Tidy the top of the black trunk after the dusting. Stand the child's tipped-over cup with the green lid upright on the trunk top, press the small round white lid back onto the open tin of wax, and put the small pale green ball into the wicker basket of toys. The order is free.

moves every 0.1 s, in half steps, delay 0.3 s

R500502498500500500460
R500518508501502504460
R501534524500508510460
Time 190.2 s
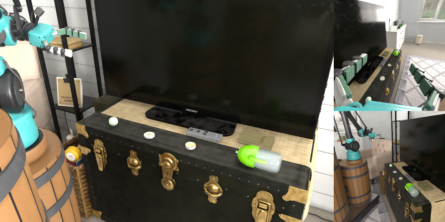C527 R423555495596525489483525405116

R502554542501514518500
R503574556501518524460
R506586564501520528466
R509592566504522530500
R510596561506522529500
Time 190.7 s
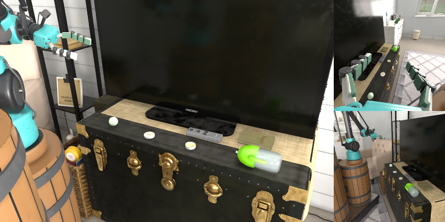C527 R424567505590538479469521407079

R512598559505520527500
R513598557505520526500
R515600554507520525500
R516602550507518525500
R517602546507518525500
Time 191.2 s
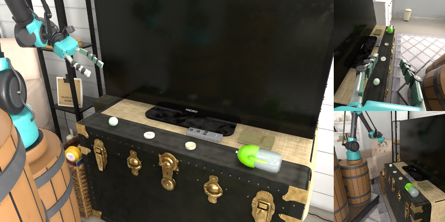C527 R427589520575557465449515415066

R519602543507520523500
R521604543509520523500
R520604539509518523500
R519600533508518521500
R517584525507514517500
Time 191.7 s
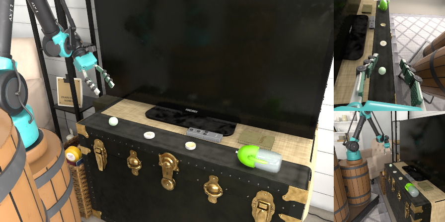C527 R432615533553573457432507427066

R512562518507510513500
R506538511504506509500
R503514504
R500504500
hold
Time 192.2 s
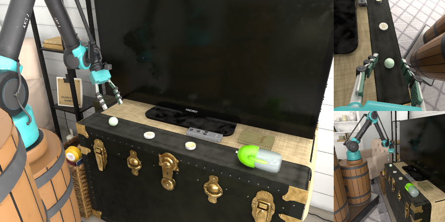C527 R436634539537581455423500436066

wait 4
R497500496
hold
hold
R500502498
R499516496
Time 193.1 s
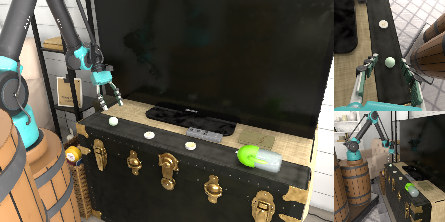C527 R436634539537582456423500436066

R498532492
R496544491
R496548489
R496550489
R496548491
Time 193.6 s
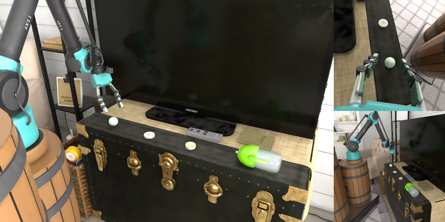C527 R436639538537582456423500436066

R497540493
R498528492
R499514494
hold
hold
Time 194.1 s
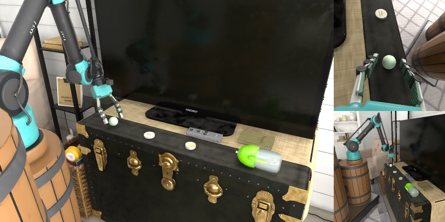C527 R435651536537582456423500436066

R498500498500502500460
R500500498500502500460
R500502500502500500460
hold
R498500498500500500460
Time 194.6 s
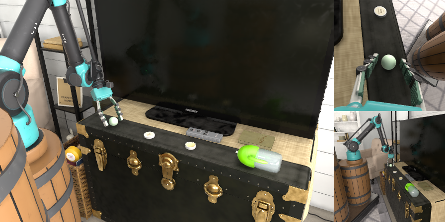C527 R435652536536582455423500437066

R500500498500500500460
R500500498500500500490
R500500498500500500490
R498500498500500500490
hold
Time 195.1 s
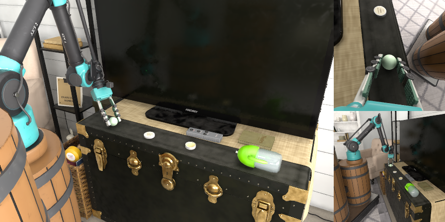C527 R435652536537582456423500437040

hold
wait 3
R493480503
R484460513
R465454531502496502500
R449460551505492503500
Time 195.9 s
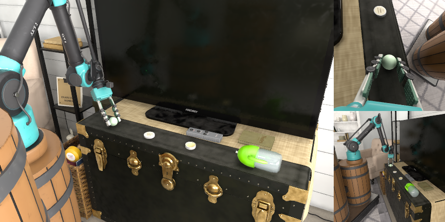C527 R435652536536582455423500437039

R435478566505490503500
R431498573507488505500
R425508574507488507500
R422510570507488507500
R419510567507488507500
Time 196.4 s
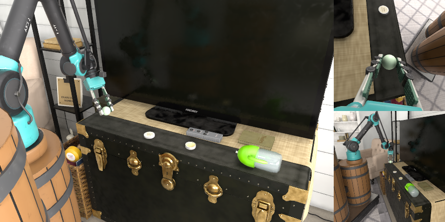C527 R423643548537584460426500432039

R417510563508488509500
R414510560506488509500
R411516556505490507500
R408514553505490507500
R406512549506488509500
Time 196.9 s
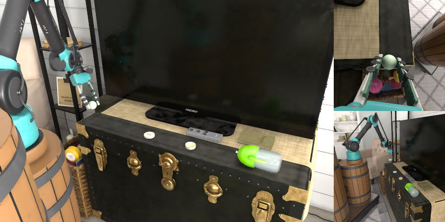C527 R401644567536588469435500424039

R405512545506490509500
R404510541504490509500
R403516537504490509500
R404524531504490509500
R413546525503490507500
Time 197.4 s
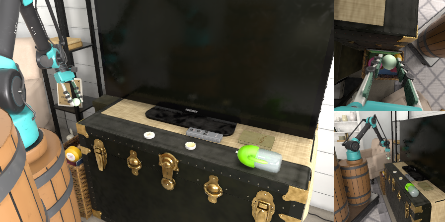C527 R376646580533591476442499418039

R430566518503492506500
R458584506503496506500
R483588495
R500572492500498502500
R507550493
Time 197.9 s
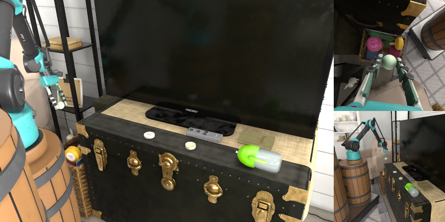C527 R355658587530593480449498414039

R505526495
hold
R500502498
hold
hold
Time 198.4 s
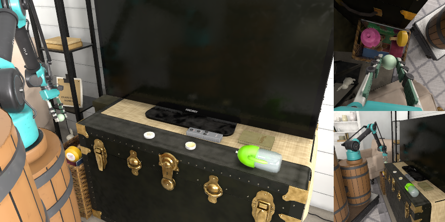C527 R354672586529594481450498413039

hold
hold
R502500500
hold
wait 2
R504518497
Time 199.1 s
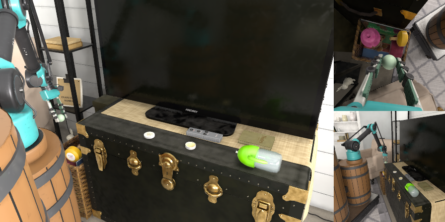C527 R355672586529594481450498413039

R506540497
R509564496
R513578495
R515588493
R515590493
R513590493
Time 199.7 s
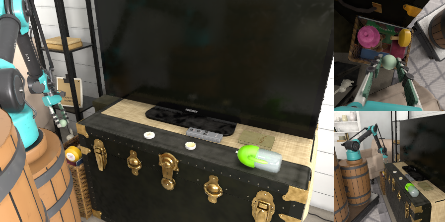C527 R357684585529594481450498413039

R513586493
R511572494
R509556494
R507544497
R506536497
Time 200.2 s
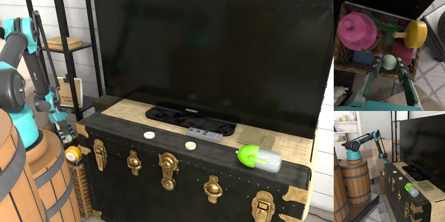C527 R360707584529594481450498413039

R504520497
hold
R500500498
hold
R500500500500500502519
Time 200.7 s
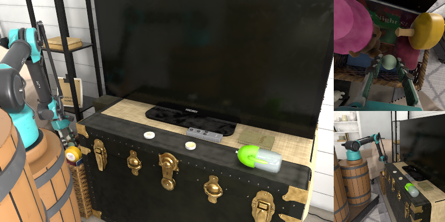C527 R362715583529594481450498413039

R500500500
hold
hold
hold
hold
hold
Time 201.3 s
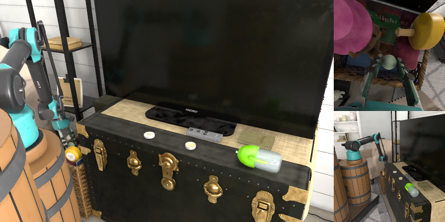C527 R362715583528594481450497413051

hold
hold
hold
hold
R495478507
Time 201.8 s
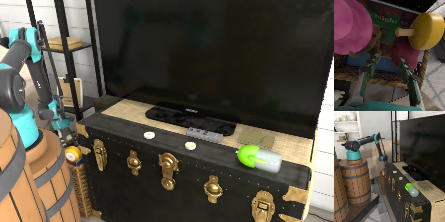C527 R362715583528594481450497413058

R491450514
R485424519
R484406522
R481394520
R483392518
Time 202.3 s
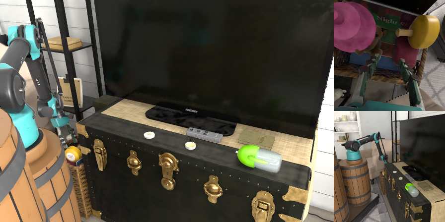C527 R360708585528594481450497413058

R484390513
R489390508
R498390502500502498500
R511392496499504496505
R534398485499504496500
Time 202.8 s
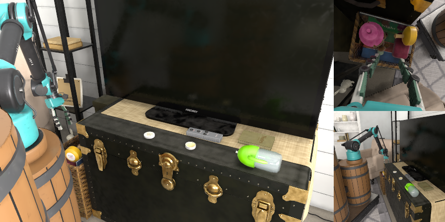C527 R356679590528594481450497413058

R555406477499506494500
R573422469498508492500
R587440465498508492500
R596456459496510491500
R599468454496510489500
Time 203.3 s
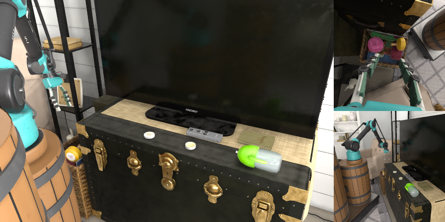C527 R364652587530593479447498415063

R601474452496510489500
R600478448494510489500
R599482446494512489500
R599486446494512489500
R599488444494512489500
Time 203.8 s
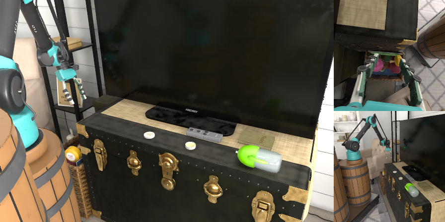C527 R390641576535590473439500421063

R599492442494512489500
R599496442492512489500
R598502440492512491500
R598506438492512491500
R596508436492514489500
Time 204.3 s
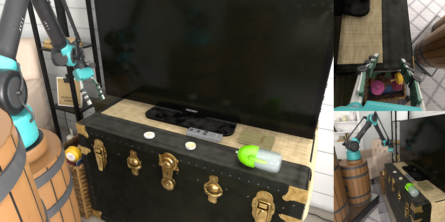C527 R416637561539585464431501428063

R593508435490514490500
R593508433490514490500
R591506431490514492500
R588508428488514492500
R585508426488514492500
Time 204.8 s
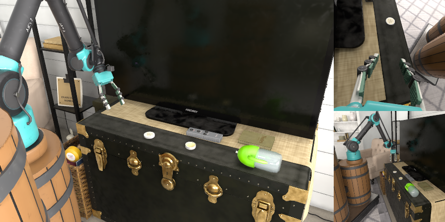C527 R442638545540579453423501437063

R583510423488514492500
R578512421488514492500
R573512425489514494500
R555508438491510496500
R534506457493506497500
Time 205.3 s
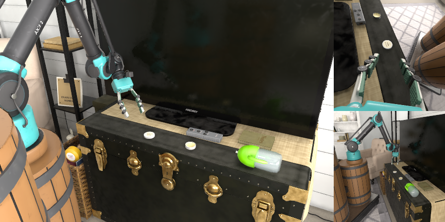C527 R465640525537571440415501447063

R518504476495504497500
R508504490
R501502496
hold
hold
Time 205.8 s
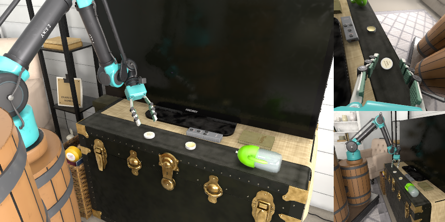C527 R476641514534566433411500454063

hold
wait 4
R499518496
R502536491
R506546489
R506548489
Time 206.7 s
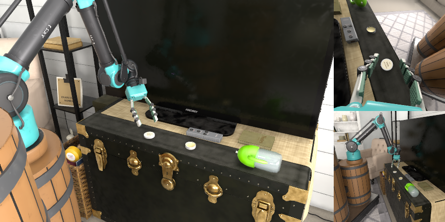C527 R476643513535566433411500454063

R504542491
R502532491
R501516494
R502506498
hold
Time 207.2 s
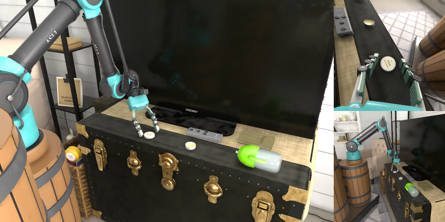C527 R477654511535566433411500454063

R500500498500500500460
R498500498500500500460
R498500498500500500460
R498500500502500500460
R500502498502500500460
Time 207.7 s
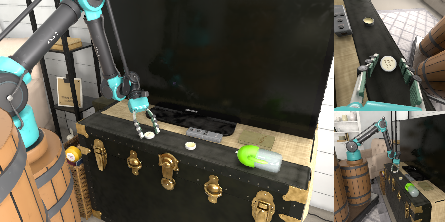C527 R478654510535566433411500454061

R500502498500500500490
R500502498500500500490
R500502498500500500490
hold
hold
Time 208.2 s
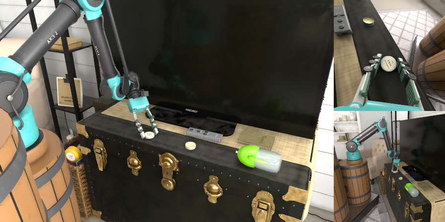C527 R477654511535566434411500454047

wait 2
R504484497
R511468494
R533466483502498500500
R558472472500496500500
R573482465500494500500
R576490461500494498500
R574496459500494498500
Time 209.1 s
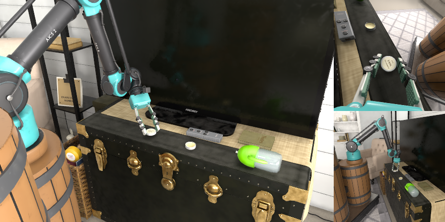C527 R483648508535567434412500453046

R566498461500494498500
R549498470500494498500
R533498479
R516498489
R507500495
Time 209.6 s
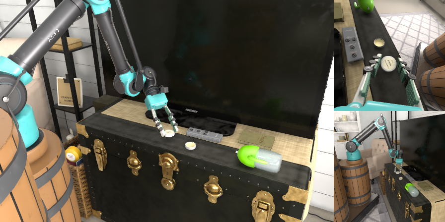C527 R502646498537567435414500449046

hold
hold
hold
R518502486
R538504474
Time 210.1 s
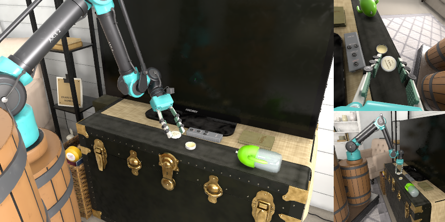C527 R505646496539566436414500448046

R556506463
R561508459
R550512466
R531516480
R515518491
R503516495
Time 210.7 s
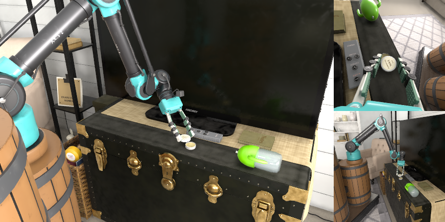C527 R517647489538566436414499449046

R500516498
R498516498
R498516500
R500516500
R500514500
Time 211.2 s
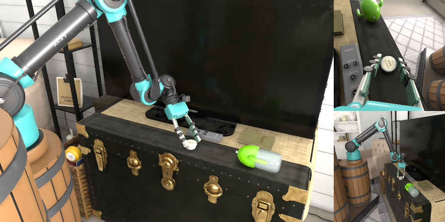C527 R520652487539566436414500448047

hold
hold
R500500498
R500488498
R501480494
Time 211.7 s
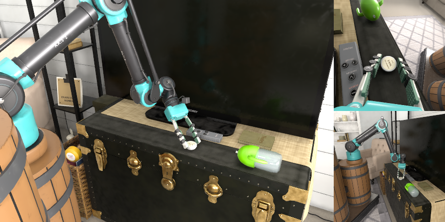C527 R520653487539565435414500448046

R500478492
R499486494
R499492496
hold
hold
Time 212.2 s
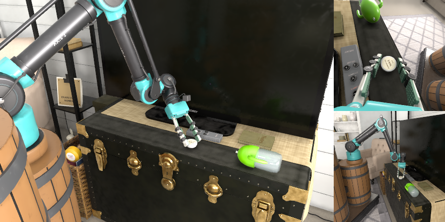C527 R521649486538566436414500448046

R498500500
hold
hold
hold
R500510498
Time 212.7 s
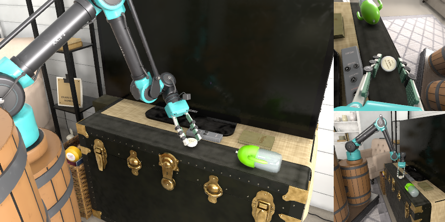C527 R521648486539566436414500448046

R500520498
R500522498
R498518500
R498512500
hold
hold
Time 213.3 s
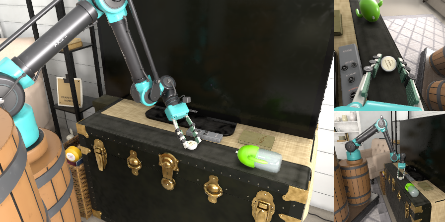C527 R521652486539566436414500448046

R500502498502500502517
hold
hold
R500504498500500500500
hold
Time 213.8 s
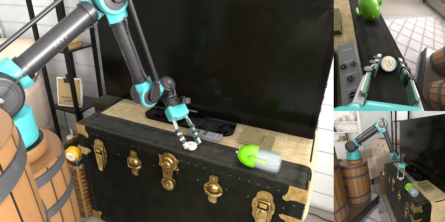C527 R521653486539566436414500448046

hold
hold
hold
hold
hold
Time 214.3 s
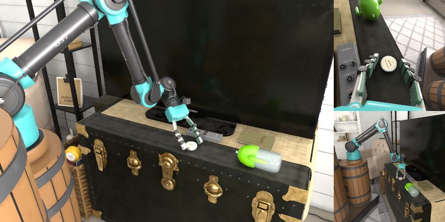C527 R521653486539566436414500448064

R498474502
R501452504502498500534
R525450491509488502500
R554464475515476503500
R572486461519470502500
R579502456522468498500
R582504451521466494500
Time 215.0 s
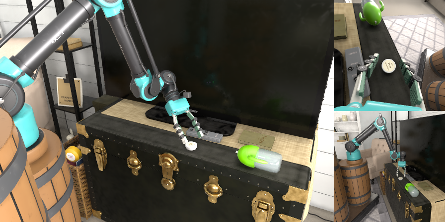C527 R525644485541569441418501443064

R581498447520466490500
R578488442519468484500
R576476438518470478500
R569464434513472473500
R562456433511476471500
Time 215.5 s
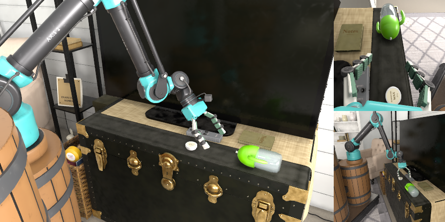C527 R546643473557576468437515423098

R544460444508484476500
R529470460504490481500
R514484477
R506494489501498494500
hold
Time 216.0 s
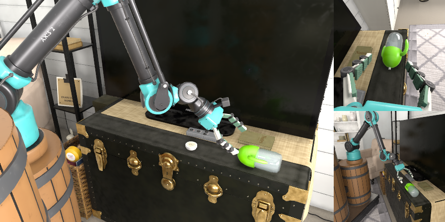C527 R562634458576564489459534415098

R500502498
R498502498500500500500
hold
hold
hold
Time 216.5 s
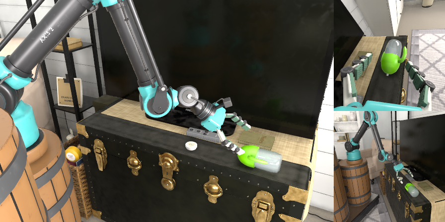C527 R563633456579561491462536415098

R504520499500504500500
R508542500500510500500
R518554500500512500500
R524554499500510500500
R529544494
R529534492
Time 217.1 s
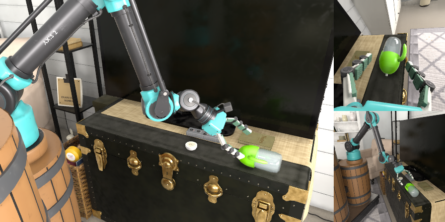C527 R565640456578561487457536417098

R527526493
R522522496
R512512498
R504504497
hold
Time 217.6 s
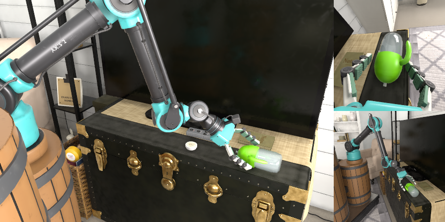C527 R573649455578561485455536418098

R500500498500500500460
R500500500500500500460
R498500500500500500460
hold
hold
R500502498500500500460
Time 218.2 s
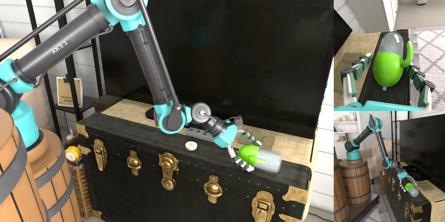C527 R573649454577561485455536418098

R500502498500500500460
R500500498500500500460
R500502498500500500490
R500502500500500500490
R500502500500500500490
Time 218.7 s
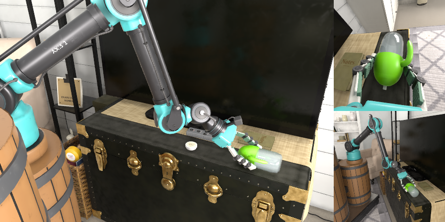C527 R573649454577561485455536418074

hold
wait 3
R500480500507504505500
R500460500512506510500
R500456498520510517500
R502464498524512518500
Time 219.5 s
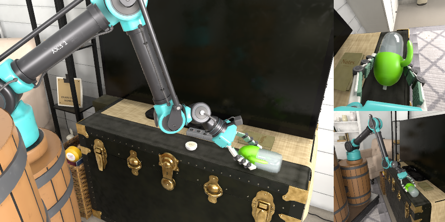C527 R574648454576563485454537419074

R502470498527514521500
R502474500529514521500
R502476500529514521500
R502476498529512521500
R502480498529512521500
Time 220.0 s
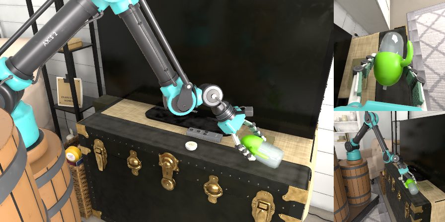C527 R574638454562578492438543434074

R502482498529514521500
R502484500529514521500
R502486498529514523500
R502486498529514523500
R502486498527514521500
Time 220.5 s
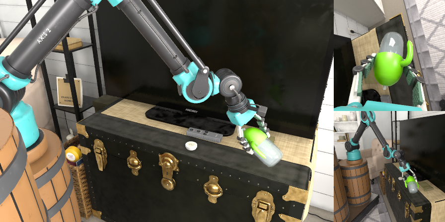C527 R575633454545589507422543455074

R502488498527514521500
R504490497529512521500
R504494497529512523500
R502498500529514523500
R502500498529514523500
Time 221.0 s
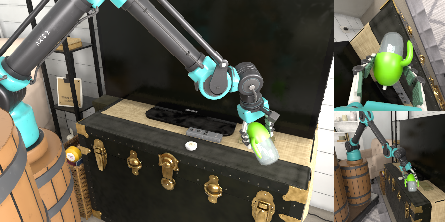C527 R576630454528592526409534476074

R502502498529514521500
R502504498529514521500
R502506498527514523500
R501506496527512523500
R502504498526512519500
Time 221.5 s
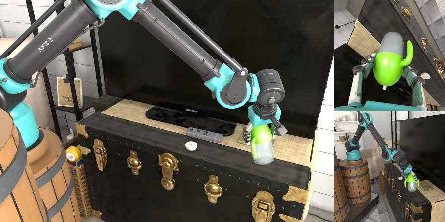C527 R576630454514587547402518495074

R502502498522510516500
R500502500514508511500
R500502500507504507500
hold
hold
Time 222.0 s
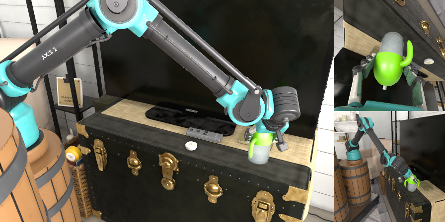C527 R577631454505577563400501507074

hold
R498512498
R498522500
R500524500
R500522498
R498514498
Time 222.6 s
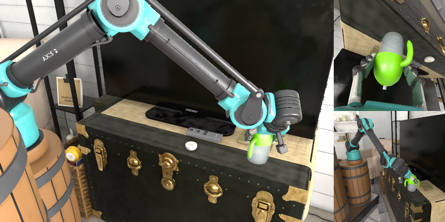C527 R577632453505577564400499508074

hold
hold
hold
R500500500502500498528
hold
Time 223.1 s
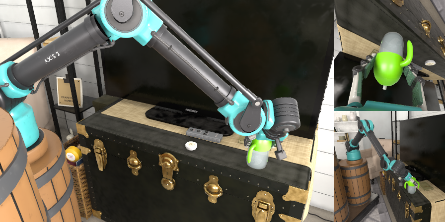C527 R577636453505577564400499508074

R498500498500500500500
hold
hold
hold
hold
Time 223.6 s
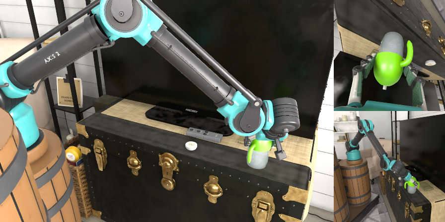C527 R577636454505577564400500508078

hold
hold
hold
R499484486
R496464470
R495446452
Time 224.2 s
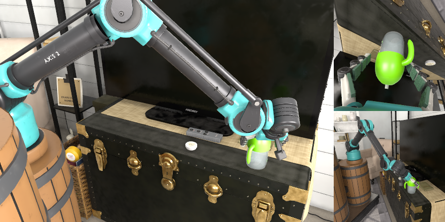C527 R577636454505577564400500508102

R493434444500500500514
R492424438
R490420439
R487418445
R483418454
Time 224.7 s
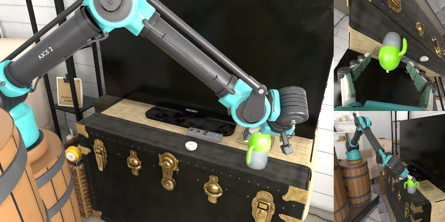C527 R576621441505577564400500508103

R483428465
R485444474
R491470487
R495492495
hold
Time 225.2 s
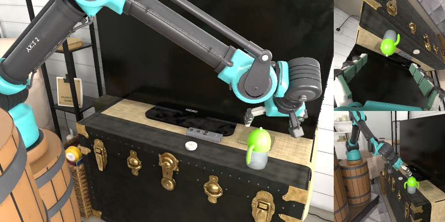C527 R572601430505577564400500508116

hold
hold
hold
hold
hold
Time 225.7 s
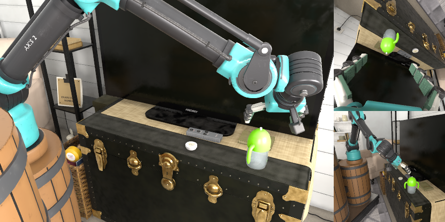C527 R572600429505577564400500508116

hold
hold
hold
hold
hold
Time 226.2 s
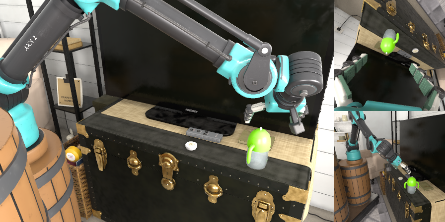C527 R572600429505577564400500508116

done
